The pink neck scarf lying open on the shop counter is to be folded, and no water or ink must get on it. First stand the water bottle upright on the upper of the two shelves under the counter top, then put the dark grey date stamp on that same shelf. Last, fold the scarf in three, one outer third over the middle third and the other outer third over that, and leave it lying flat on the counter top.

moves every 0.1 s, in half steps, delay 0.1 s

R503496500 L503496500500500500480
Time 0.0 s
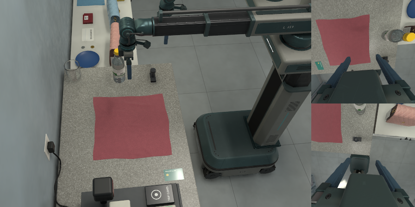C553 R522776560500600500488500599080e545713568 L481776502501600500488501599080e506713505

R496496501501498504500 L509496506500502503500
R486496498500496510500 L516496513500508507500
R475494496498494518500 L529494524500514514500
R464492494496490525500 L539494531499518520500
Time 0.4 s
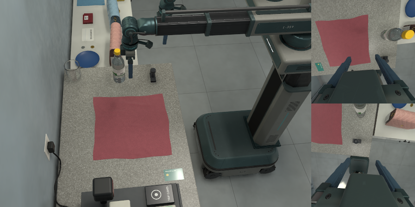C553 R519776559495600499486500599080e546713568 L483776503497600500492500600069e508713506

R455488492495488531500 L548490537499522523500
R451482490493488532500 L549488541500524524500
R450478489493488535500 L550486543502524523500
R451474490491488533500 L550484543502524523500
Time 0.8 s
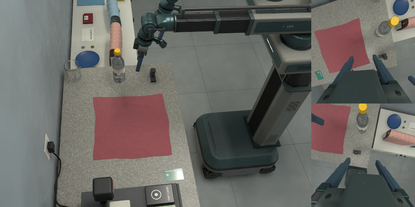C553 R509773557474596494478500598080e549713569 L492775511481598501508500600060e527713512

R451470490491488533500 L550482543505524524500
R450466489491488533500 L553480543505524524500
R452460487490488534500 L553478543506524523500
R455458488489488533500 L551476545507524524500
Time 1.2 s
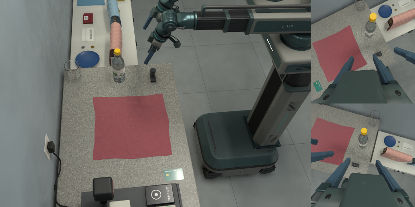C553 R499768555453587485470500595080e551713572 L503772521465593509525500597060e547713516

R455454488488486531500 L551474545509524523500
R452450487488486531500 L551472545509524523500
R453448489488488531500 L551470545511524522500
R458446488486488529500 L550468543511522522500
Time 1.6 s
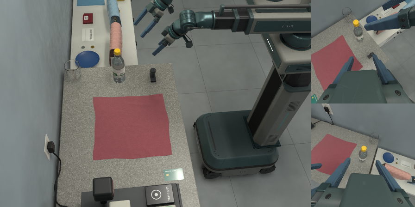C553 R488759552437573473460500592080e551713576 L513767530453585522542500591060e566713518

R466450490487490526500 L545472536510518517500
R474460494489494520500 L534478527506514513500
R485474496495496513500 L522484517506510508500
R495486496
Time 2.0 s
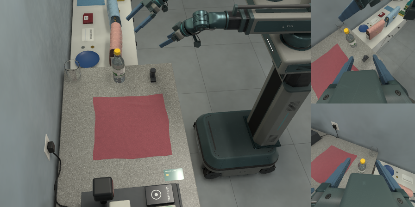C553 R480750550428558463455500589080e550713580 L522762537446577534554500584060e580713518

R502494499
hold
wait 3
R506496501 L506498501
hold
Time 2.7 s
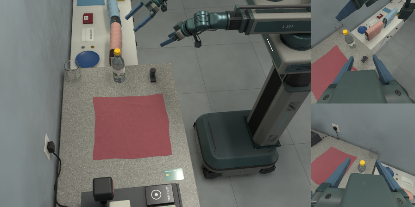C553 R480749550427558463454500589080e550713580 L522761537447577535554500584060e580713518

hold
hold
R503498500
R503502500 L503502500
R503510500e500514500 L503510500e500514500
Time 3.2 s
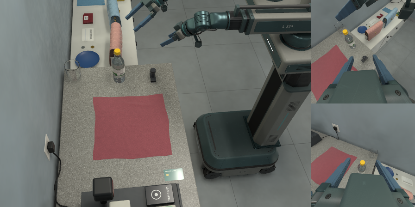C553 R481750550427558463454500589080e550713580 L522762537447577535554500584060e581713518

R503520500e500524500 L503520500e500524500
R503528500e500532500 L503530500e500532500
R503538500e498540501 L503538500e498540501
R503546500e497544500 L503546500e497544502
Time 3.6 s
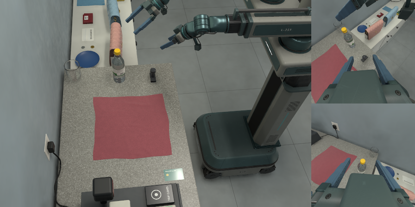C553 R481756550427558463454500589080e550720580 L522768537447577534554500584060e581720518

R503552500e494546499 L501552502e495546503
R503552500e494546499 L501554502e495546503
R503550500e497546500 L503552500e497546502
R503550500e497546500 L504552499e498546501
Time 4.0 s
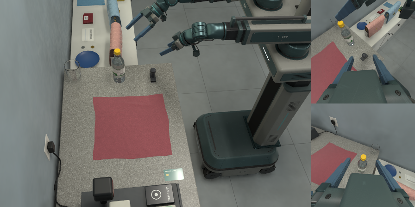C553 R481765550428559463454500589080e550727580 L522778538448578534554500584060e580727518

R503548500e497544500 L503548500e500544500
R503550500e497544500 L503552500e498544501
R503548500e497544500 L503550500e498544501
R503548500e498544501 L503550500e498544501
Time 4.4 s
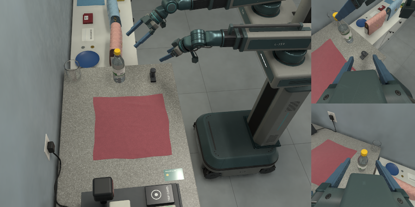C553 R481777550428559463454500589080e550740580 L522789537448578534554500584060e580740518

R503548500e498544501 L503550500e498544501
R503548500e497544500 L503550500e498544501
R503548500e498544501 L503550500e498544501
R502548499e498546501 L503550500e498546501
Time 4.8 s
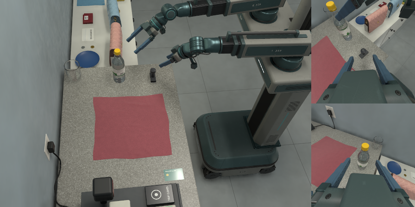C553 R481787550428559463454500589080e550750580 L522799537448578534554500584060e580750518

R502546499e498546501 L503550500e498546501
R503546500e498544501 L501548502e500544500
R503548500e498544501 L501550502e498544501
R503550500e498546501 L503550500e498546501
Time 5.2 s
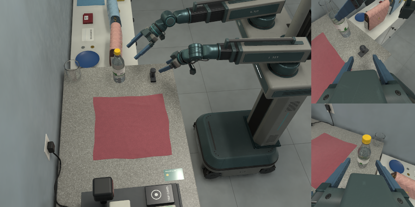C553 R481795550428559463454500589080e550757580 L522808538448578534554500584060e580757518

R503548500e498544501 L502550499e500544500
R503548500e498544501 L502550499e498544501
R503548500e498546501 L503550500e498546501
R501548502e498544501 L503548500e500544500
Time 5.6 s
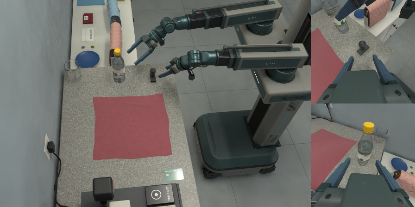C553 R481806550428559463454500589080e550767580 L522818537448578534554500584060e580767518

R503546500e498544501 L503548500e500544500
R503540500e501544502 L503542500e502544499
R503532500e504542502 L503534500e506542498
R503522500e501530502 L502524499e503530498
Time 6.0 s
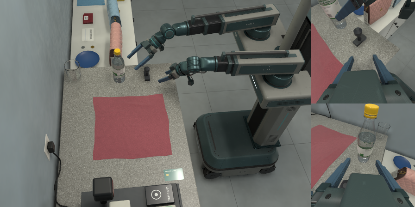C553 R481816550427558463454500589080e550779580 L522828538447577534554500584060e581779518

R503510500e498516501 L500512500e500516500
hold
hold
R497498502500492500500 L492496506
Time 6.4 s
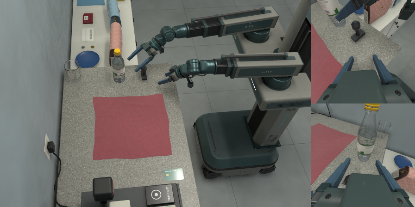C553 R481817550427557463454500589080e550781580 L522830538447577535554500584060e580781518

R491498504500484500500 L478498511
R483498510499474498500 L462498515
R480498509500466500500 L451498520
R478496511500464500500 L441498524
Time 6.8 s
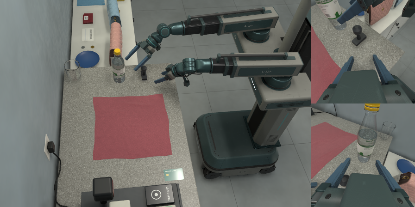C553 R478818552435558451440500580080e542781587 L515830540447577534554500584060e573781520

R478496511500462500500 L436498528
R476496507500462500500 L443496530
R470496496500464500500 L452496529
R463496472500472500500 L461496525
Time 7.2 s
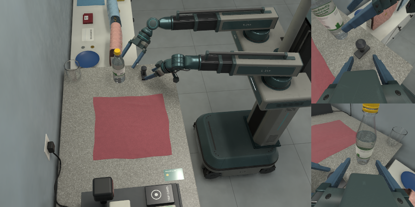C553 R473818553448558437422500563080e532781594 L503830546447577534554500584060e563781524

R457496450500484500500 L468496520
R462496443500492500500 L474496516
R471496452500498500460 L477496516500500500460
R478496462500500500460 L478496518500500500460
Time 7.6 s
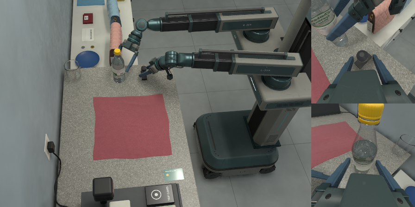C553 R463818542456558431416500554080e515781589 L495830550447577534554500584060e554781528

R482496468500500500460 L482496516500500500460
R491496480500500500460 L490496507500500500460
R497496492500502500460 L498496501500500500460
R499496498500500500490 L500496500500500500490
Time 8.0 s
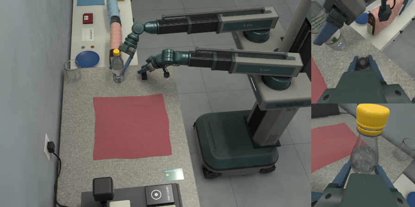C553 R461818538456558431416500554060e513781585 L493830552447577534554500584031e551781530

R500496500500500500490 L502498499500500500490
R500496500500500500490 L502498499500500500490
hold
hold
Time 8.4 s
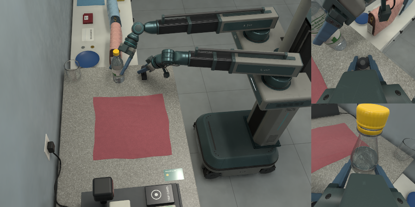C553 R461818538456558431416501554060e512781585 L493830552447577534554500584031e551781530

R502496499
hold
hold
R502492499 L502492499
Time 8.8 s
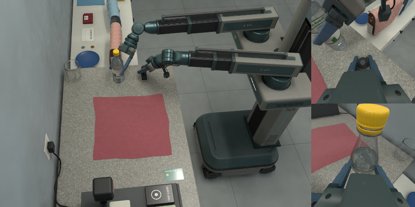C553 R461818538456558431416500554060e513781585 L493830552447577534554500584031e551781530

R502480499e500484500 L502480499e500484500
R503466500e500470500 L503466500e500470500
R504460502e501466502 L503462500e500466500
R504468502e500476500 L503470500e500476500
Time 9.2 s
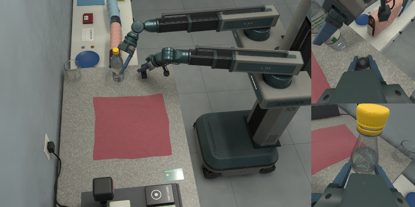C553 R461813538456558431416500554060e513776585 L492825552447577534554500584031e551776530

Re500490500 Le500490500
L503496500
hold
hold
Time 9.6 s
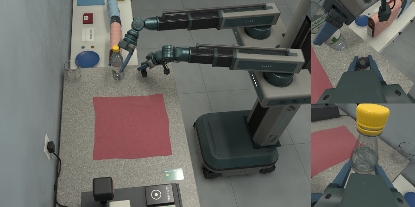C553 R461811538456558431416500554060e513775585 L492823552447577534554500584031e551775530

hold
R514494510500508500500 L517496490500504500500
R528494519501516502500 L535496480500508500500
R544494528501526502500 L556496468501512502500
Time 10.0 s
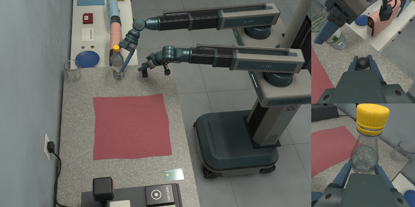C553 R463811540452558434419500559060e518775585 L496824550448577536556500583031e553775527

R554494535500532500500 L572496459500514503500
R563494534500536500500 L579496452500516500500
R571494528500538500500 L581496448500518500500
R583496510500538500500 L580498443500518500500
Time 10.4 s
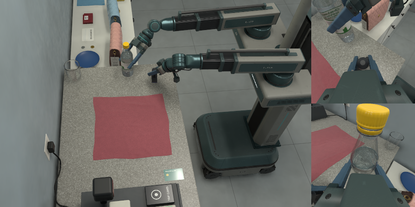C553 R475811547436557448437500578060e540775584 L511823540452577542566500575031e566775516

R592496491500536500500 L577498443500518500500
R598496475500532500500 L575498440500518500500
R597496463500528500500 L573498436500516500500
R598496458500528500500 L570498433499516498500
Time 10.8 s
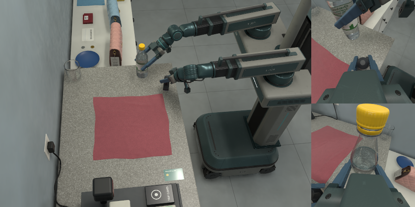C553 R493811543427557463455500589060e559775576 L525823529457577547574500567031e575775507

R599498457499528498500 L569498431499516498500
R599496459499528498500 L569498431498516501500
R599496459500528500500 L569498431498516501500
R599496459500528500500 L569500431499518498500
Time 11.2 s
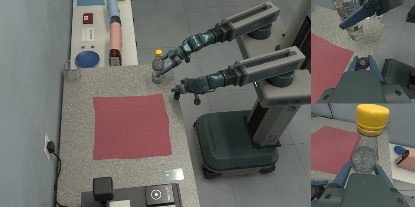C553 R516811533421558481476499597060e586775559 L542823513463577552582501557031e587775490

R599496459498528501500 L569500431499518498500
R597496461498528501500 L567500433500516500500
R600496461498528501500 L567500433500516500500
R597498461499526498500 L566500434499516498500
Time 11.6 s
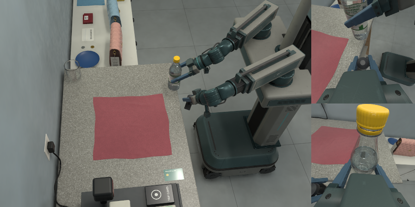C553 R537811524418557497497500600060e604775545 L556823498470577557589500546031e595775477

R594498463499526498500 L561498437499514498500
R575498471500522500500 L549498451500512500500
R554498479500516500500 L536500467500510500500
R527500490 L518500484
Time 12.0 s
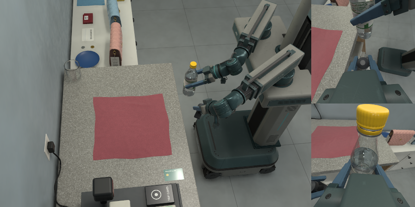C553 R552811518418557509511500599060e614775535 L566823488475577559592500539031e600775469

L507500495
R502498503
hold
hold
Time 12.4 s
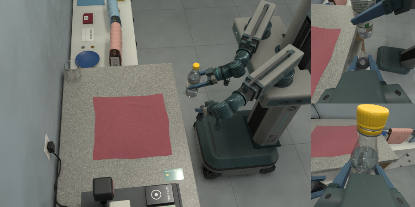C553 R554811517419557511513500599060e616775532 L567823486476577559593500538031e601775466

hold
R500498503
R498498504
hold
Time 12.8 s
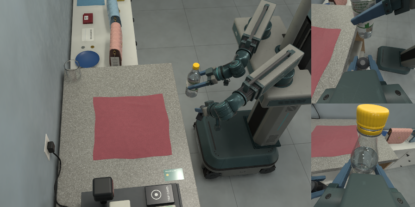C553 R553811517419557511513500599060e616775532 L567823486476577559593500538031e601775466

hold
hold
R503498500
R503502500 L502504503
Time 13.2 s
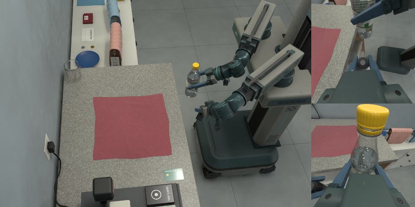C553 R553811517419557511513500599060e616775532 L567823486476577559593500538031e601775466

R501510502e500514497 L502510503e501514502
R502518503e500520500 L501518502e500520500
R502524503e500526500 L501524502e500526500
R502530503e499534498 L501532502e500534500
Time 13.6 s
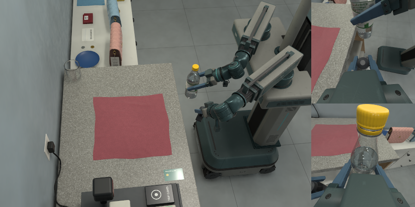C553 R553815517419557511513500599060e616779532 L567827487476577559593500538031e601779466

R501536502e499540498 L501538502e500540500
R501542502e499542498 L501542502e500542503
R501548502e496544498 L501548502e500544503
R501554502e496546498 L501554502e499546506
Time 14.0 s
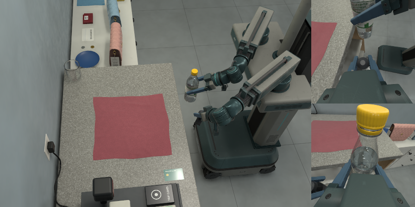C553 R553823517419557511513500599060e616785532 L567835487476577559593500538031e601785466

R501554502e496546498 L501554502e499546506
R504550502e499546498 L501552502501500502500e501546504
R504548502e499544498 L501552502e500544503
R501548502e499544498 L502548503e501544502
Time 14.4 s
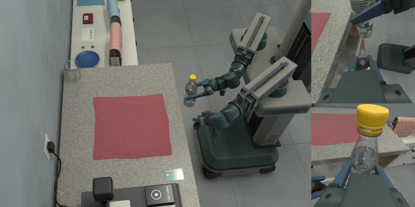C553 R553834517420559511513500599060e615795532 L567846486476578558593500538031e600795467

R501550502e498546497 L502550503e500546503
R501548502e499546498 L501550502e500546500
R504548502e499546498 L501550502e498546501
R503548500e499544498 L501550502e500544500
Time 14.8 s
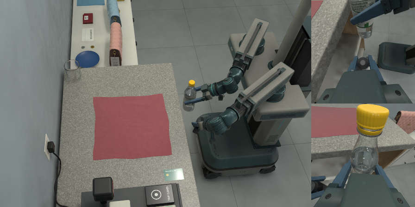C553 R553844517420559511513500599060e615805532 L567856487476578558593500538031e601805467

R501548502e499544498 L501548502e500544500
R501548502e499544498 L501550502e500544500
R502550503e499546498 L501552502e500546500
R502550503e499544498 L501552502e498544501
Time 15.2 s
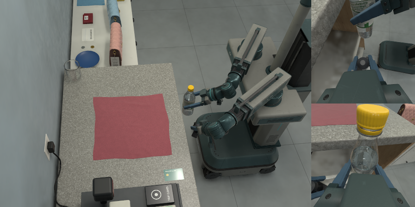C553 R553854517420559511513500599060e615815532 L567866487476578558593500538031e600815467

R501546502e499544498 L501548502e499544498
R503546500e500544497 L501548502e500544500
R503548500e500546497 L503550500e500546500
R501550502e499546498 L501550502e500546500
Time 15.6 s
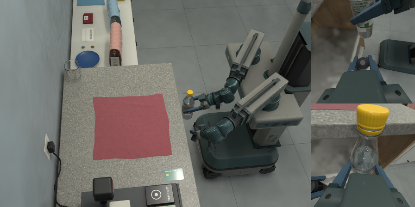C553 R554864517420559511513500599060e615825532 L567876487476578558593500538031e600825467

R501550502e497544500 L501550502e498544501
R501550502e499544498 L501550502e498544501
R501548502e499546498 L501550502e498546501
R501548502e499544498 L501550502e500544500
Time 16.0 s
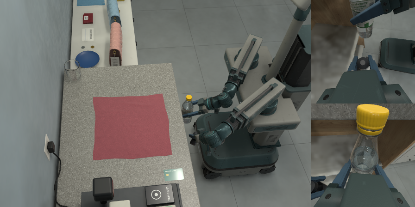C553 R553875517420559511513500599060e615838532 L567887487476578558593500538031e601838467

R503548500e500544497 L501550502e500544500
R503546500e500546497 L501548502e499546498
R501548502e499546498 L501550502e500546500
R501550502e499544498 L500550500e498544501
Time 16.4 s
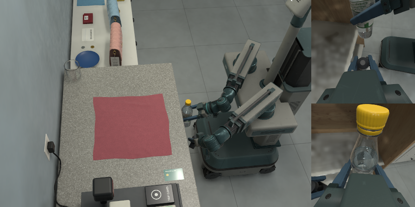C553 R553885517420559511513500599060e615848532 L567897487476578558593500538031e601848467

R501548502e499544498 L500550500e498544501
R501546502e500546500 L501548502e500546500
R502548503e500544500 L501548502e500544500
R503550500e499544498 L501550502e500544500
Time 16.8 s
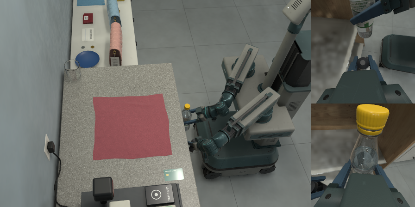C553 R553894517420559511513500599060e615856532 L567906487476578558593500538031e600856467

R503548500e499546498 L501550502e498546501
R501546502e499544498 L501548502e500544500
R501544502e502544499 L501546502e500544497
R501538502e502544499 L501540502e501544494
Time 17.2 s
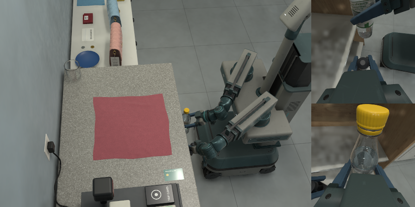C553 R553905517420558511513500599060e615868532 L567917487476578558593500538031e601868467

R501530502e503538498 L501532502e501538494
R501522502e502528499 L500522500e500528497
R501514502e499516498 L500514500e499516498
R503508500e499510498 L501506502e500510500
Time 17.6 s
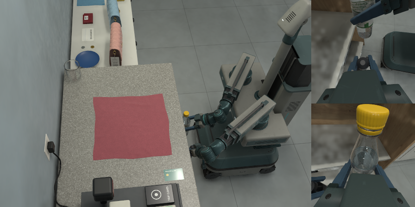C553 R553911517419557511513500599060e616874532 L567923487476577559593500538031e601874466

hold
hold
R482496506 L483496497500500500500
R463498509 L463494497503500500500
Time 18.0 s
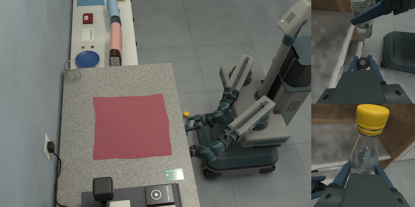C553 R553911517419557511513500599060e616875532 L567923487476577559593500538031e601875467

R440498516 L439492494504500502500
R424496517 L424490493504500502500
R412496521 L413488491507500503500
R409498520 L408488491507500503500
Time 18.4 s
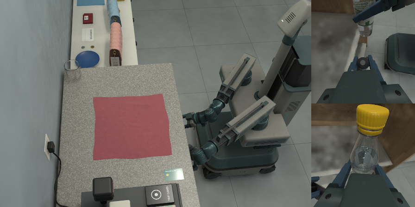C553 R539911520419557511513500599060e606875534 L553922485475575561593500537031e590875463

R407496521 L407488490505498504500
R409496520 L410488490505498504500
R421496519 L421488492505500504500
R433496516 L432488494505500504500
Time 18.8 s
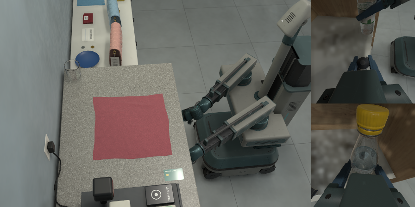C553 R519911524419558511513500599060e589875535 L534920483474572564593500538031e572875458

R446496514 L445490495
R459496512 L459492497503500500500
R477496506500500500500 L477494499
hold
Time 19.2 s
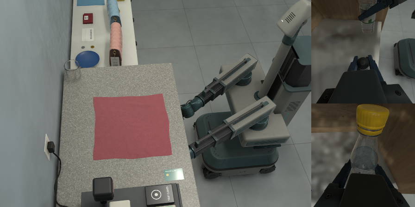C553 R508911527419558511513500599060e577875537 L522919481474570566593500537031e559875454

hold
hold
hold
hold
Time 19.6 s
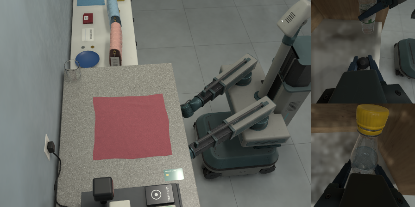C553 R508911527419558511513500599060e577875537 L522919481473570566593500538031e560875454

L501496502
R503496500
hold
hold
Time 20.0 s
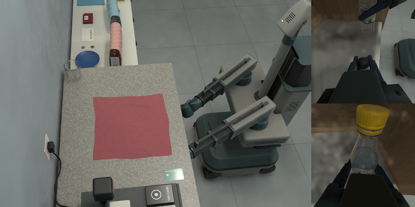C553 R508911527419558511513500599060e577875537 L522919482473570566593500538031e560875454

hold
R503506500e500510497 L501506502e502510499
R503522500e500526497 L501522502e502526499
R501540502e499540498 L501540502e501540502
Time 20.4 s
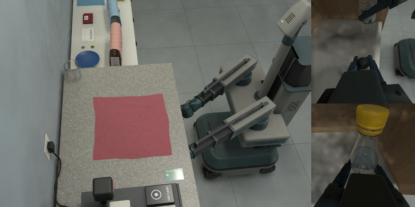C553 R508913527419558511513500599060e577875537 L522920482473570566593500538031e560875454

R501548502e496544498 L503550500e500544503
R501552502e496546498 L503552500e501546504
R503548500e499546498 L501548502e501546502
R501536502e503544498 L501538502e500544497
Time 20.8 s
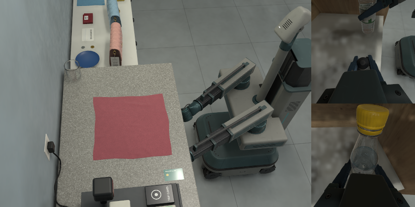C553 R508923527420559511513500599060e577885537 L522931482474571565593500538031e560885455

R503518500e503528498 L500520500e502528496
hold
hold
L501498502
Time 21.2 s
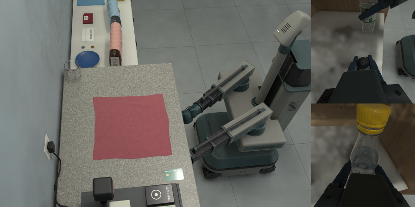C553 R509926527418557511513500599060e578891537 L522935482473570566593500538031e560891454

hold
R497504500500500497520
hold
hold
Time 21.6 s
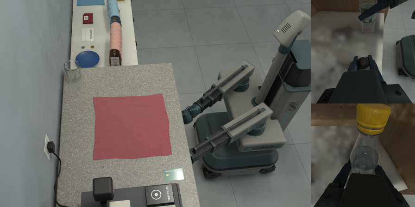C553 R509926527418557511513500599060e577891536 L523935482473570566593500538031e560891454

hold
hold
hold
hold
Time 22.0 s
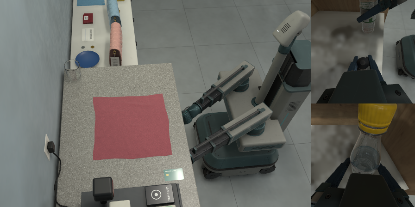C553 R508927526419558511513499599080e577891536 L522935482473570566593500538031e560891454

L502502499497500500500
L502512499490500497500
R508498501 L502518499487500495500
R514498500 L502518499487500495529
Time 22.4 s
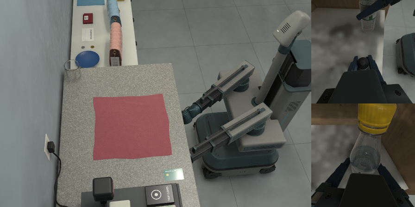C553 R509927527419558511513499599080e577891536 L522937481475574562593500538031e559891456

R523496498 L502512499490500497500
R529500496 L502510499
R540500494
R549498493
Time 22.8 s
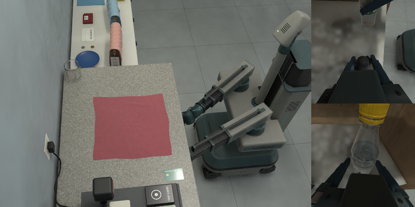C553 R515927526419557511513499599080e583891536 L523940481476577559593500537060e559891457

R554496493
R553496492498498501500
R554496489498496501500 L508496487
R554496486500494500500 L516496467
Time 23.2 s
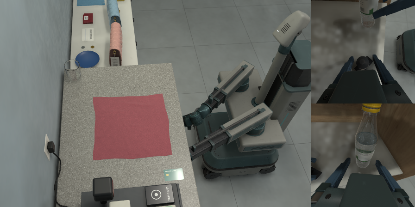C553 R524927524419557510512500599080e590891536 L523939481476577559593500537060e559891457

R553496482500492500500 L531494444500498500500
R553494477500490503500 L546492426503496500500
R550494474500486503500 L567484438508492504500
R549494473500484503500 L585474462515486507500
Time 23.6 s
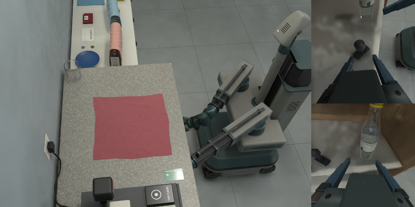C553 R537926519417556504504500600080e603891537 L532938467473575561591500541060e568891445

R549492473500484503500 L598464482519482509500
R548494474501484502500 L600460488520480511500
R543494477501486502500 L597460492520482511500
R535494480498488501500 L595460492518482512500
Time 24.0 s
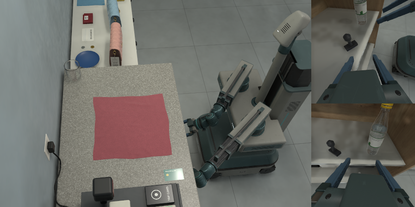C553 R547925513416555495493499600080e612891538 L553931464459563566585500553060e594891441

R527496483498490501500 L580464492515484511500
R521496488500492500500 L560472494511488509500
R513498494 L535482497508494504500
R506498498 L514490500
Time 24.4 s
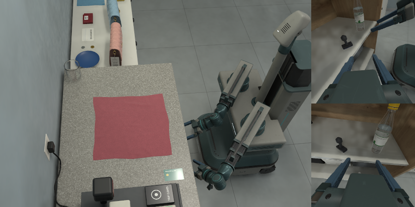C553 R551925510416554490488500599080e615891538 L566925462449555567580501560060e610891442

hold
hold
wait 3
R500496503 L498498501
hold
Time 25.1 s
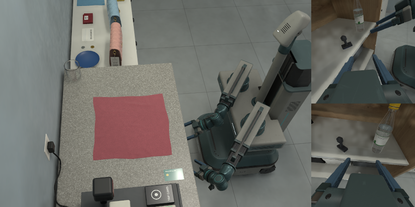C553 R551925510417554490488500599080e615891538 L566925462449554567580500560060e611891441

L500498503
hold
hold
L500496500
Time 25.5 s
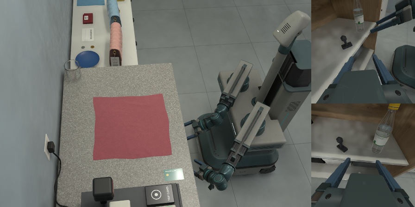C553 R551925510417554490488500599080e615891538 L566925462449554567580500560060e611891441

R501494502 L500492500
R501486502e500488503 L501486502e500488500
R500478503e500482503 L501480502e501482502
R498474501e498476501 L501474502e500476500
R500466500e500470500 L500466500e500470500
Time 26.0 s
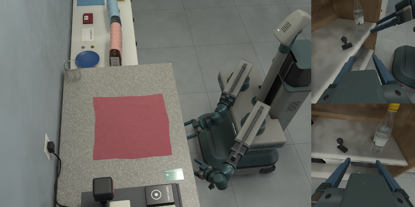C553 R551922511417554490488500599080e615887538 L566922462449554567580500560060e611887441

R501460502e501462502 L500460503e500462500
R501454502e501458502 L500454503e500458500
R501448502e501456502 L501448502e502456499
R501442502e504454502 L500442500e502454496
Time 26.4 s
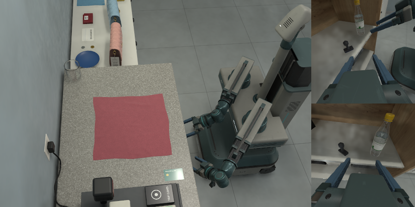C553 R551914510417554490488500599080e615879538 L566914462449554567580500560060e611879441

R501440502e504456502 L500440500e502456496
R500444500e501456502 L501444502e502456499
R500444500e501454502 L501444502e502454499
R501448502e501454502 L501448502e501454502
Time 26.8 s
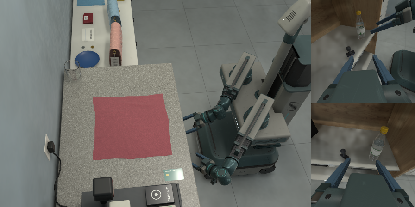C553 R551903510416553490488500599080e616869538 L566903462449553568580500560060e612869441

R501446502e501456502 L501446502e500456500
R500446503e501456502 L500446503e500456500
R500446503e500454503 L500446503e500454500
R501448502e501456502 L501448502e500456500
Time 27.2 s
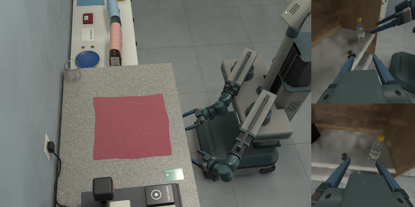C553 R551893510416553490488500599080e616859538 L566893462449552568580500560060e611859441

R501448502e501456502 L501448502e502456499
R500446500e501456502 L501446502e502456499
R500446500e501456502 L501446502e502456499
R501444502e501454502 L501446502e502454499
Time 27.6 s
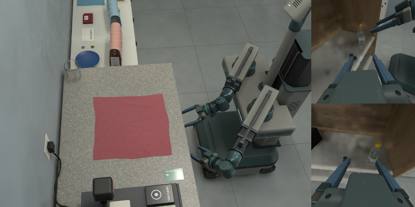C553 R551883510416553490488500599080e616849538 L566883462449553568580500560060e612849441

R501448502e501456502 L501448502e500456500
R500448503e500456503 L500448503e500456500
R500446503e501456502 L500446503e500456500
R501446502e502456503 L501446502e502456499
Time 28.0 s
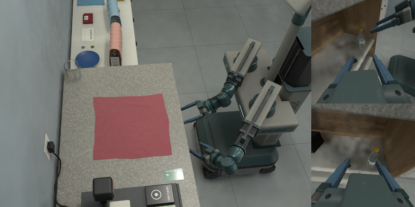C553 R551873510416553490488500599080e616839538 L566873462449553568580500560060e611839441

R501446502e501456502 L500446500e502456499
R501446502e501456502 L500446500e502456499
R501446502e501456502 L501446502e500456500
R501446502e501456502 L501446502e501456502
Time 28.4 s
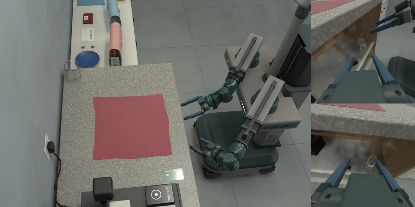C553 R551864510416553490488500599080e616831538 L566864462449552568580500560060e611831441

R500446503e501456502 L500446503e500456500
R500448503e500456503 L500448503e501456502
R501446502e501456502 L501446502e501456502
R501448502e501456502 L501448502e501456502
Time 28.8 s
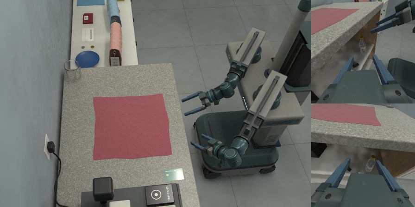C553 R551854510416553490488500599080e616821538 L566854462449553568580500560060e611821441

R501448502e501456502 L501448502e501456502
R501446502e501456502 L501446502e501456502
R501446502e501454502 L501448502e500454500
R501446502e501456502 L501446502e500456500
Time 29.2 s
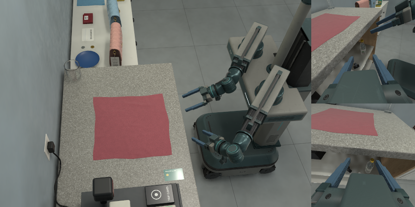C553 R551843510416553490488500599080e616809538 L566843462449553568580500560060e611809441

R500446503e501456502 L500446503e500456500
R501446502e501456502 L500446503e500456500
R501450502e500456503 L502450503e501456502
R501454502e498456501 L502454503e500456503
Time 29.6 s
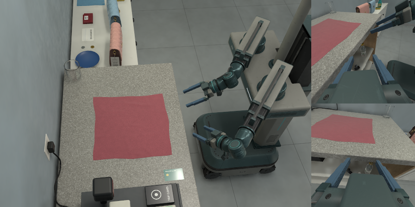C553 R551833510416553490488500599080e616799538 L566833462449553568580500560060e611799441

R500460503e496458501 L501460502e500458503
R500470503e498468501 L500470503e498468501
R501478502e498480501 L500478503e500480500
R501486502e501488502 L501486502e500488500
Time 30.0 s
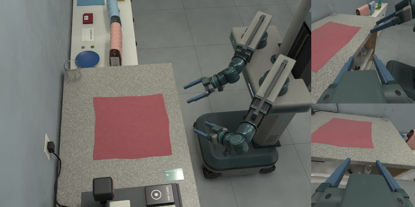C553 R551826510417554490488500599080e615791538 L566826462449554567580500560060e611791441

hold
hold
hold
R480498502500494500460 L479498495500494500473
R457498501500488500460 L455498488500488500500
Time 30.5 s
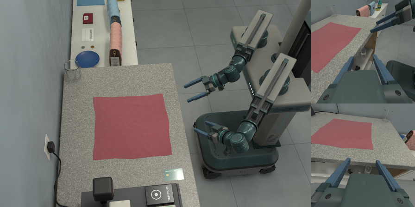C553 R551825510417554490488500599080e615791538 L566825462449554567580500560060e611791441

R428500499499482498460 L426498479500482500500
R413500498499478498500 L409500471499478498500
R401500499500476500500 L396500468499476498500
R398500501500474500468 L394500467497474500500
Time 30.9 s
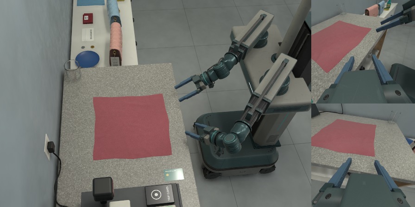C553 R535826510420555478474500596057e598791543 L549826457441555559571499571041e599791439

R397500500500474500500 L395498466497472500500
R400498500500474500500 L398498467497472500500
R400498500500474500500 L396498468500472500500
R400500500502474499500 L395498466500472500500
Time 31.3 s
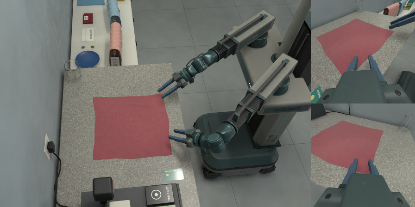C553 R515826509425556465458500591033e581791547 L529826450432556548558500582033e588791439

R400500500502474499500 L398498467499474498500
R401500499502472499500 L398500467497474500500
R401500499500472500500 L398498467497472500500
R401498499500474500500 L398498467499472498500
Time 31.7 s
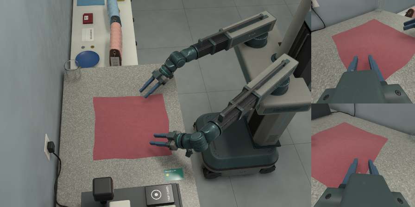C553 R493827509433557452441500581033e556791551 L507827443425557534541500591033e572791438

R400500500502474499500 L397500465499474498500
R402502501503474498500 L399500464499474498500
R402504501503472498500 L400502466499474496500
R402506501503474498500 L401504467499474496500
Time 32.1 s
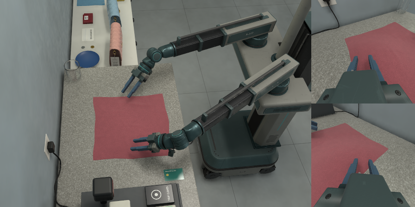C553 R469828508446559439425500566033e522791556 L482828434421558517520500598033e549791439

R401508502505474497500 L400508466498472494500
R404510502507474495500 L401510467499472491500
R405510504507474495500 L404508468499474491500
R409510503507476495500 L409508469500476493500
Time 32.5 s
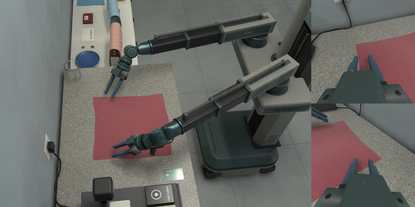C553 R448831508461563433414500551033e493791558 L460831426422563501501500600033e527791439

R428506502505480497500 L427504476499480496500
R448504503504486499500 L448502483499486496500
R474498501 L474498491499492498500
hold
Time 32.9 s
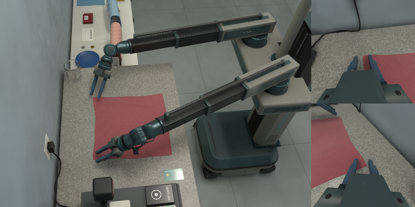C553 R434833508471566431408500539033e477791558 L446833422425566492489500599033e515791439

hold
hold
R501496502
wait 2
R503494500
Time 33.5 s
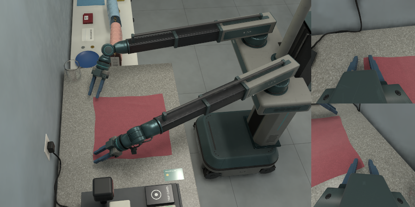C553 R433833508471566431408500539033e476791558 L445833421425566490488500599033e514791440

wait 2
L503496500
hold
R501500502502500499500 L501500502502500499500
R501506502504502495500 L500508503505498494500
R500512500507504493500 L498514504506496488500
R500512500509504491500 L496514505505496487500
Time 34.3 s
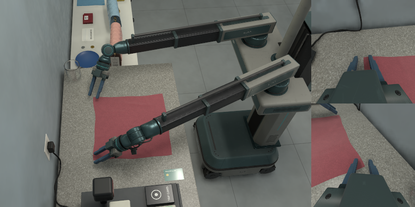C553 R433834508471567432408501540033e475791557 L445834421427568491487499599033e513791439

R501512502509504491500 L499512506505496487500
R501512502509504491500 L501512504505494489500
R501508502507504493500 L502510503504496492500
R500508500 L502510503
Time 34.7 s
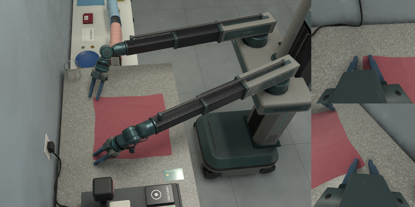C553 R433836508473573437410504543033e473791554 L445837421433574491483497598033e508791439

L502510503504500495500
hold
hold
R503508500502500496490 L502510506504500495490
R503508500502500496479 L502510506504500495479
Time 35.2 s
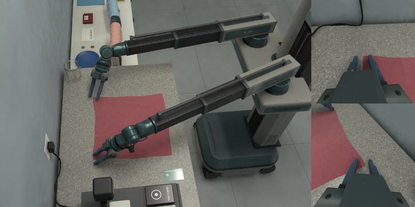C553 R433836508473573438410504543033e473791553 L445837421433574491483497598033e507791439

R504508499 L501510509
R506508498502500496467 L501510509504500495467
L498510518
R502508499
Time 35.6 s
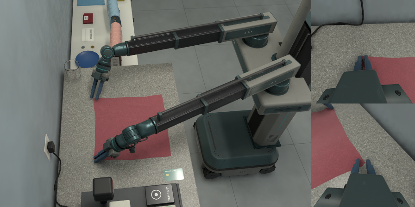C553 R435836507473574438410504544012e474791553 L445837421434574491482497598002e508791439

R496508505 L495508511
R498508504 L495508511
R500508503 L495508511
L495508511
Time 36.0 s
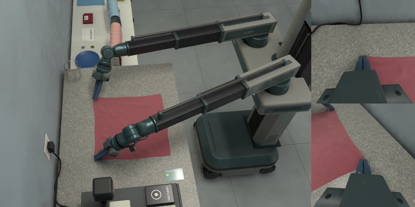C553 R435836507473573438410505544002e474791553 L445837423433574490482496598002e508791440

R501508502 L494508512
R504506502 L494508512502502496500
R512498499497498502500 L498498514502502503500
R518486497491498504500 L503486515501502512500
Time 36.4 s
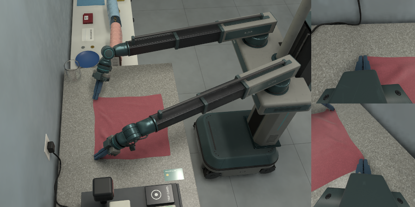C553 R436836507473573437410504544002e475791553 L445837424433574491482496598002e508791441

R523476494486500505500 L508474511499500516500
R525468494485500506500 L513466508497500517500
R519474499489500505500 L512472506498500511500
hold
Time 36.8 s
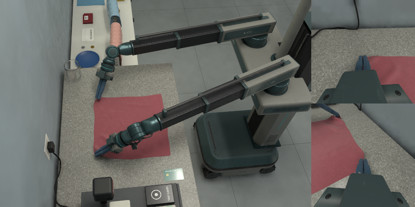C553 R440833506471566431410505543002e482791556 L447833426426566490483495598002e515791444

R501492502
L502494499
R503494500 L503494500
hold
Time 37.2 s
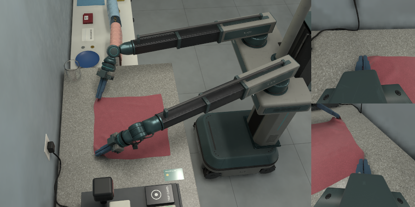C553 R440832506470565430410505543002e482791556 L447833426425566490483495598002e515791444

hold
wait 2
R510482503493498505500 L511480502499502508500
R521468505486498508500 L522466504496502518500
R537450508476498512500 L539446507494502526500
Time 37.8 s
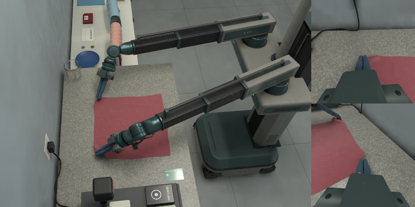C553 R441831506470563428409505542002e485791558 L448831426423563490484495599002e520791444

R547436508472498515500 L549434507494502533500
R559428510467498516500 L563426507494502536500
R569430510470498516500 L575430506491500533500
R583462510487498509500 L589462508494500516500
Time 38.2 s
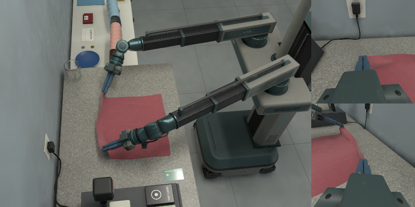C553 R450820507466546418409504541002e495791565 L457820427412546489486496599002e534791446

R595504509506498501500 L597504509498502497500
R591540507521498492500 L593540510501502477500
R581558507531498488500 L580560509501502467500
R565560505532498490500 L566562507502502464500
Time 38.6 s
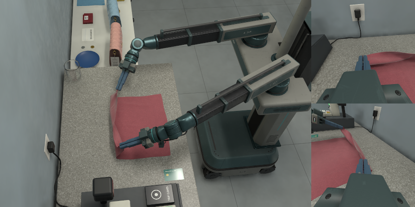C553 R470821509466548419408502539002e516791566 L478821429413548489487498599002e554791450

R555554505530498491500 L555556505501502467500
R542542504526498492500 L543544506500500473500
R531530505517500493500 L532532504502500479500
R520516503509500496500 L518516504
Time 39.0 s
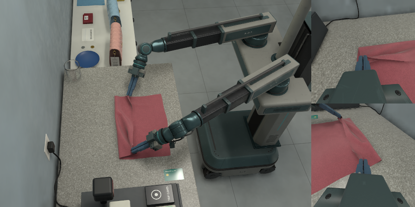C553 R480831510470564429408500539002e522791562 L488831430424564490487500599002e556791450

hold
R501498502500500500500 L502498503499500498500
hold
hold
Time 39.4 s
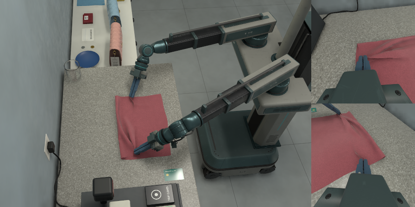C553 R482834510472568432408500539002e523791561 L490834430428568491487500599002e556791450

R504496502500500500531 L503494500500500500531
R507496503
R511496502 L504496502
R514496502 L507496503
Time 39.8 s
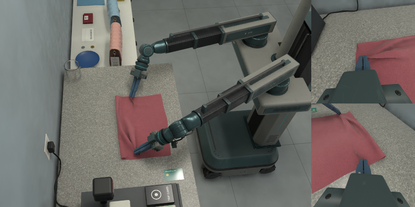C553 R483834510472568432408500539002e524791561 L491834430428568491487500599013e556791450

R514496502
R514494502 L508492501500500503500
R512490504497500502500 L514482502499500508500
R510486503495500503500 L522470504499500516500
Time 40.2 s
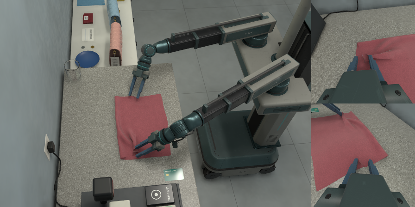C553 R485833510471567432408500539033e527791561 L492833430426567490487500599033e559791451

R510480503491500504500 L534458503496494522500
R512474504486500505500 L543452502496486525500
R518468504485498506500 L544466503497476517500
R525464504483494507500 L538484502499466506500
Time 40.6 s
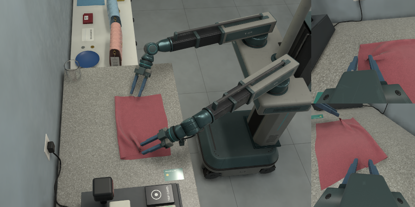C553 R488829510469560426408500538033e530791565 L500826431419555482478500598033e571791457

R533472506486488505500 L533494501498462501500
R541482506492484503500 L533496499500462500500
R545490505497480502500 L534498500502462499500
R548494505498480501500 L534498500502462499500
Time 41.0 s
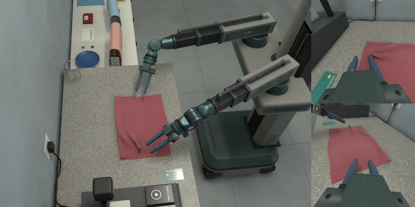C553 R496825511476554419404500528033e534791569 L507826430427555460452500588033e574791468

R546498506500480500500 L536498502500462500500
R546500506502478499500 L537498501502462499500
R546500506502478499500 L537500501502462499500
R545500505502478499500 L537500501502462499500
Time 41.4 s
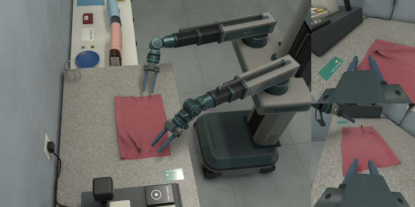C553 R505825512489555417401500513033e536791572 L514826430440556442430500571033e574791478

R548500505502478499500 L537500501502460499500
R546502506503478500500 L539500499502460499500
R542508507506480501500 L538504502503462498500
R539514507509482499500 L538508505505464497500
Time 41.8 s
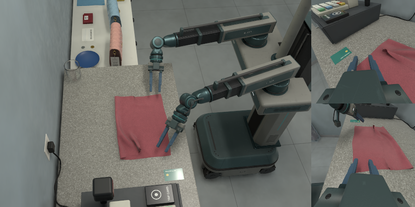C553 R514827514501557418400500498033e537791572 L522827430459557428413500549033e570791485

R533516506510486500500 L538514505508464494500
R526514506510488500500 L535518505511466495500
R520512503508492501500 L528516505510472497500
R512508504507494500500 L521512505509480499500
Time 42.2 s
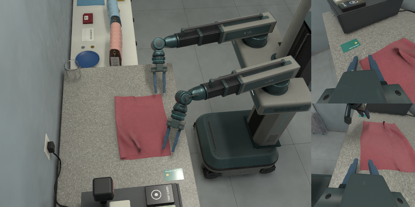C553 R520830514508562422401500489033e538791570 L529830431479562425404500527033e565791487

R510502503 L512506504506490498500
L506500501502496499500
hold
hold
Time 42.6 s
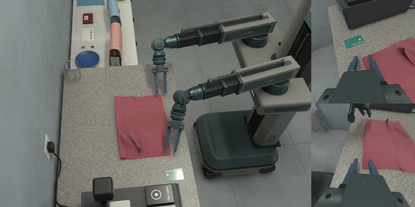C553 R521831515510564423401500488033e538791570 L530831431483564425402500522033e564791487

R500508500505498504500 L502508499507498500500
R500518500512496506500 L503516498513498501500
R500522497515496507500 L502520496516496501500
R500520497515496507500 L503520498516496501500
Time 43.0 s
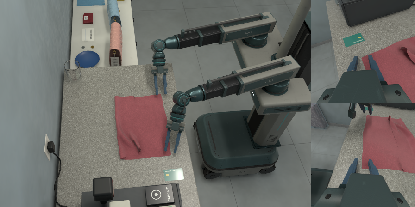C553 R520834514509568427401498486033e538791569 L530834431484568429402498521033e564791485

R502518499512496506500 L502518499514496502500
R501514502511496505500 L502514499511496502500
R501508502507498503500 L502510499508496501500
R500508500504498502500
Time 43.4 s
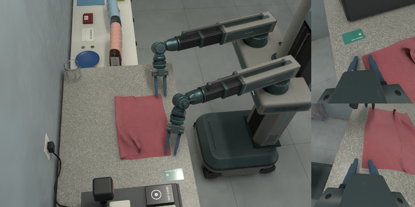C553 R521836514508574433402496483032e538791564 L530836430485574434402496518032e562791481

hold
hold
R498508501504498502491 L500510500506498501491
R498508501504498502480 L498510501506498501480
R496508501
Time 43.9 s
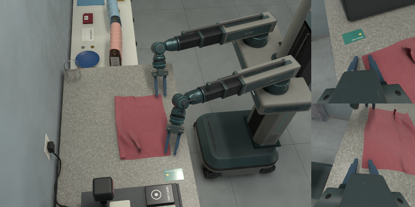C553 R521836514509573432402496483032e538791564 L530836430486573434402497518032e562791481

R496508501504500502468 L496510501507500503468
R496508501
R486508498 L490510503
L480510502
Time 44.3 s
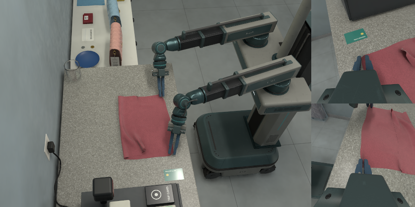C553 R521836514509574433402496483002e538791564 L532837430486574434402497518005e563791481

R489508498 L483510500
R489508498 L483510500
R489508498 L483510500
R487508499 L483510500
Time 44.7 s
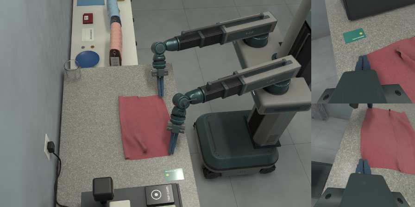C553 R521836514509574433402496482002e537791564 L531837431486574434402496517002e562791481

R486506498 L480508499503500500500
R478496496496500501500 L472498498497500502500
R471486494489500498500 L465486495491502504500
R470474492483500497500 L467474494485502506500
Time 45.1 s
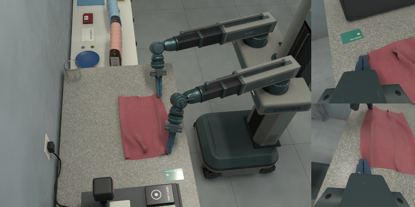C553 R517836514509572431402495482002e536791565 L527836431485572432402496517002e560791482

R477468495483500497500 L475466496483500504500
R487476499488500501500 L487474499488500504500
R497488500496500501500
hold
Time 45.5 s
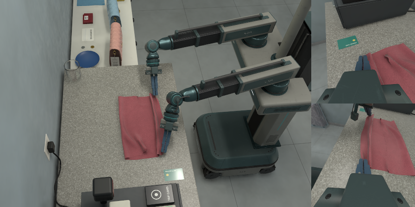C553 R513832512510565425402495483002e530791567 L523832430483565426402495518002e557791485

hold
L501496502
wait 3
R493484500492502499500 L493484500493500500500
R483468500483502497500 L483470500484500502500
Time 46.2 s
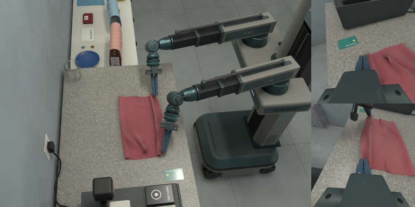C553 R513832512510565424402495483002e530791567 L523832430483565426402495518002e557791485

R468452500474502494500 L468452500475502503500
R456438500468502493500 L457436498466502504500
R443428499464502494500 L447428498465502505500
R432430497465500493500 L436430496466502504500
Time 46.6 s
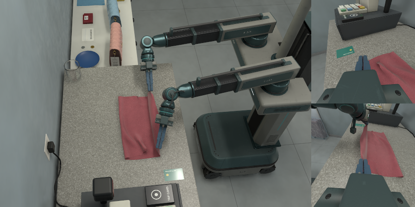C553 R503820512511545412401496486002e520791573 L513820430480546413402496520002e550791491

R417456493 L419458493480502502500
R403490491498502497500 L405490491496500498500
R404528489516502498500 L407528490515500494500
R415554491530502501500 L417552493529502492500
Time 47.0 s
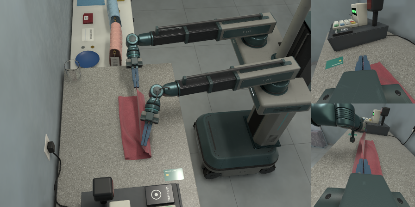C553 R484817510512542410401499486002e500791572 L494818428481542411402499521002e531791490

R433560491534502503500 L434558493530504491500
R445554492531502502500 L447552494529502492500
R458542496527502503500 L458542496525502494500
R467530499520502503500 L469530498519502496500
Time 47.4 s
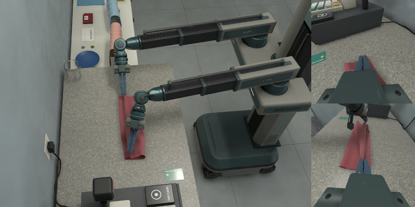C553 R471829508511560421401500487002e488791564 L482829426482561422402500522002e517791482

R483514500511502502500 L484514499510500497500
R497502500
hold
hold
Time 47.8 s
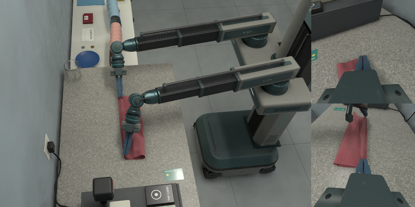C553 R468832508509564424401500488002e486791562 L479832426483564425402500522002e514791480

hold
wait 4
R500496503500500500531 L498496501500500500531
R497496502
R493496500 L494496502
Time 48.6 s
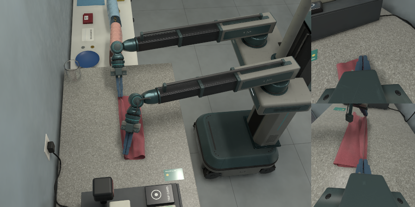C553 R468832508510564424401500488002e486791562 L479832426483564425402500522002e514791480

R490496500 L490494500
R487496499 L487494499
R487494499 L487494499
R490490500497500500500 L488484501494500502500
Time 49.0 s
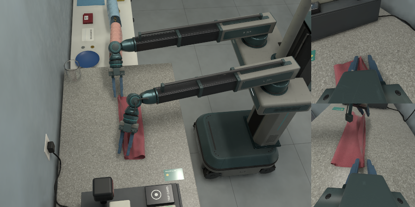C553 R465832508510564424401500488030e484791562 L477832426483564425402500522033e512791480

R494484502493500500500 L491470501485500503500
R497478502490500500500 L499456506477500506500
R496474501487500499527 L513446508473500507527
R492468503484500499500 L546450514476500505500
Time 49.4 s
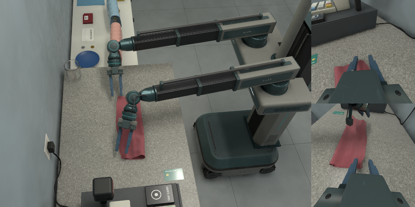C553 R464828508510559420401500488033e482791564 L476824426481553417402500522033e512791485

R493462507482500498500 L578462521483500504500
R498458518480500497500 L597472527488500504500
R504458529480500497500 L600476527490500503500
R507462541482500498500 L599478526491500501500
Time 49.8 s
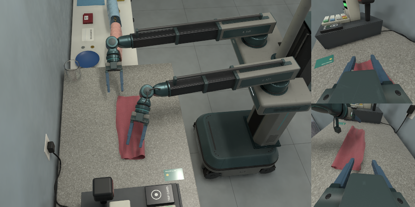C553 R463821511511548413401500488060e480791571 L494819431480543412402500522060e531791492

R512466548484500499500 L598480524491500501500
R516468550487500499500 L599478526491500501500
R515470548487500499500 L599478526491500501500
R513474542489498498500 L595480523492500503500
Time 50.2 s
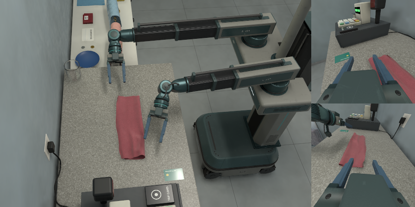C553 R465815521511538408401500488060e483791582 L515815437479538410403500523060e552791499

R511478536492500499500 L589482522492498503500
R510482527493500500500 L573484520494498502500
R508484521494500499500 L552486515496500501500
L527492508497500500500
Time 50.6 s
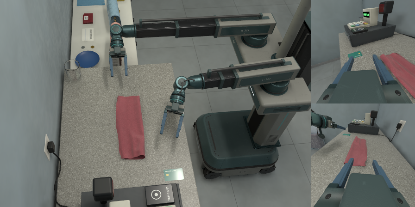C553 R467812527512534407401500488060e484791588 L529812440479534408403500522060e565791503

R502494503
hold
hold
hold
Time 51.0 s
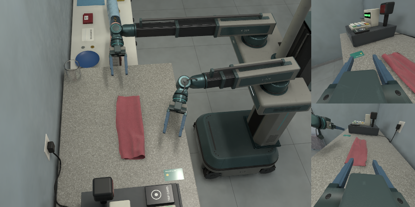C553 R467812528512533406401500488060e484791589 L531812441479533408403500522060e568791504

hold
L503496500
R503496498
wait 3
L487504502503500500460
L468510503506500498460
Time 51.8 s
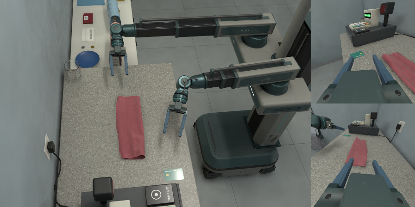C553 R467812528512533406401500488060e484791589 L531812441479533408403500522060e568791504

R501496502 L443518503510500497460
L430524505513500498500
L421528507515500497460
L419530506517500496469
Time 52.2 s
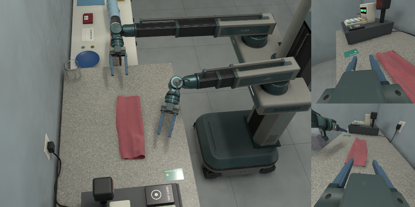C553 R467812528512533406401500488060e484791589 L520816441480539410402500522031e557791503

L419530506517500496500
L424528507518500497500
L441524507515500497500
L459516504510502497500
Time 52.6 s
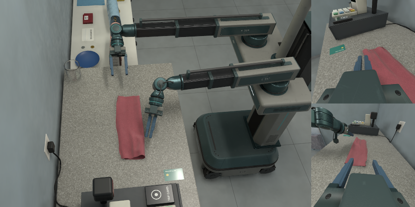C553 R467812528512533406401500488060e484791589 L503823443481550416402500522000e539791500

L480506502
L496500501503500500500
hold
hold
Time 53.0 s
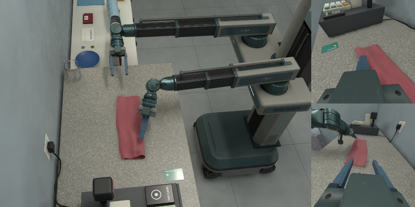C553 R467812528512533406401500488060e484791589 L497826443482555418402500522000e533791499

L499510491509500499500
L497526482515500497500
L497532475519500496500
L500530476519500496500
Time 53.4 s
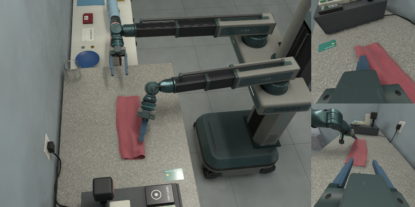C553 R467812528512533406401500488060e484791589 L496829441483561423402500522000e532791496

L501522474515500497500
L502514472510500497500
L505506472506500498500
L506502471504500499500
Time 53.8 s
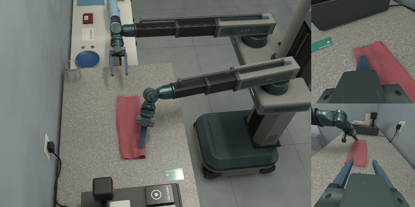C553 R467812528512533406401500488060e484791589 L496834435484569429402500522000e530791487

L506498471
L505496469
L505496469
L508494473498500501500
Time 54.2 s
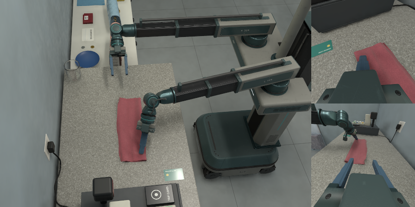C553 R467812528512533406401500488060e484791589 L497835427484570430402500522000e531791479

L508486477494500502500
L509476481488500504500
L506462488481500504500
L507454495476500505500
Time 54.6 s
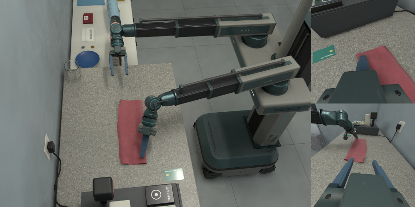C553 R467812528512533406401500488060e484791589 L498831423483563425402500522000e533791479

L506466501483500504500
L503482500
hold
hold
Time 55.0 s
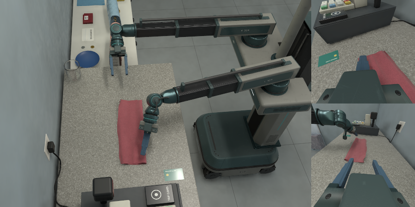C553 R467812528512533406401500488060e484791589 L499827423482557420402500522000e534791481

L508484504494500502540
L516470508485500503540
L532454517479500505540
L549446524475500506540
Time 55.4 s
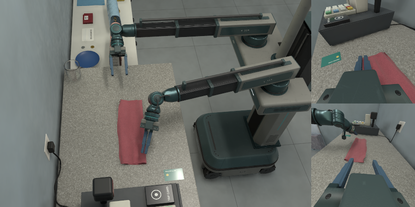C553 R467812528512533406401500488060e484791589 L502822425481549415403500522019e538791485

L570452534477500506540
L584464539483500504527
L588470541487500502500
L584474539490500503500
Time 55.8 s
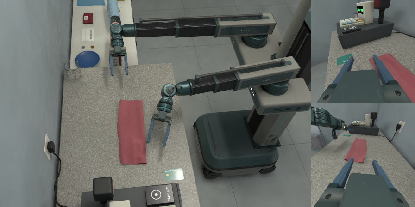C553 R467812528512533406401500488060e484791589 L518815432479537410403500523061e555791495

L569480532492500503500
L549486521496498501500
L525490511497498500500
L508494504
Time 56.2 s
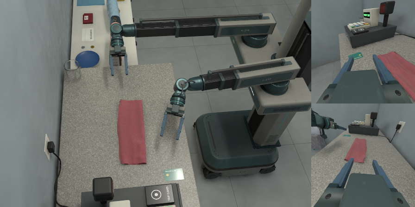C553 R467812528512533406401500488060e484791589 L528812437479533408402500522061e565791500

hold
L503496500500500500500
L503496500
hold
hold
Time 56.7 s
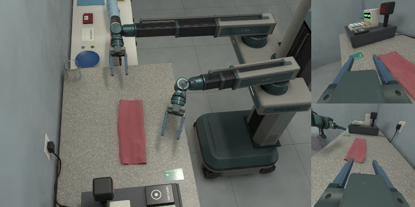C553 R467812528512533406401500488060e484791589 L529812438479533408402500522061e566791501

hold
hold
hold
hold
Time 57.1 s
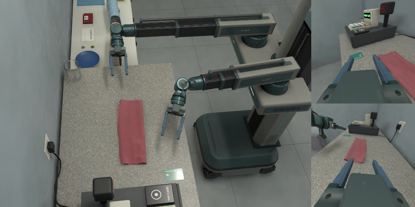C553 R467812528512533406401500488060e484791589 L529812438479533408402500522061e566791501

hold
hold
hold
hold
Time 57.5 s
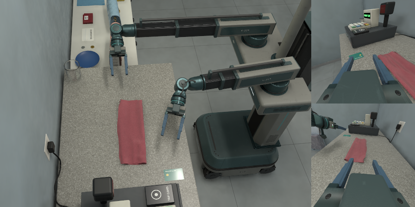C553 R467812528512533406401500488060e484791589 L529812438479533408402500522061e566791501

done
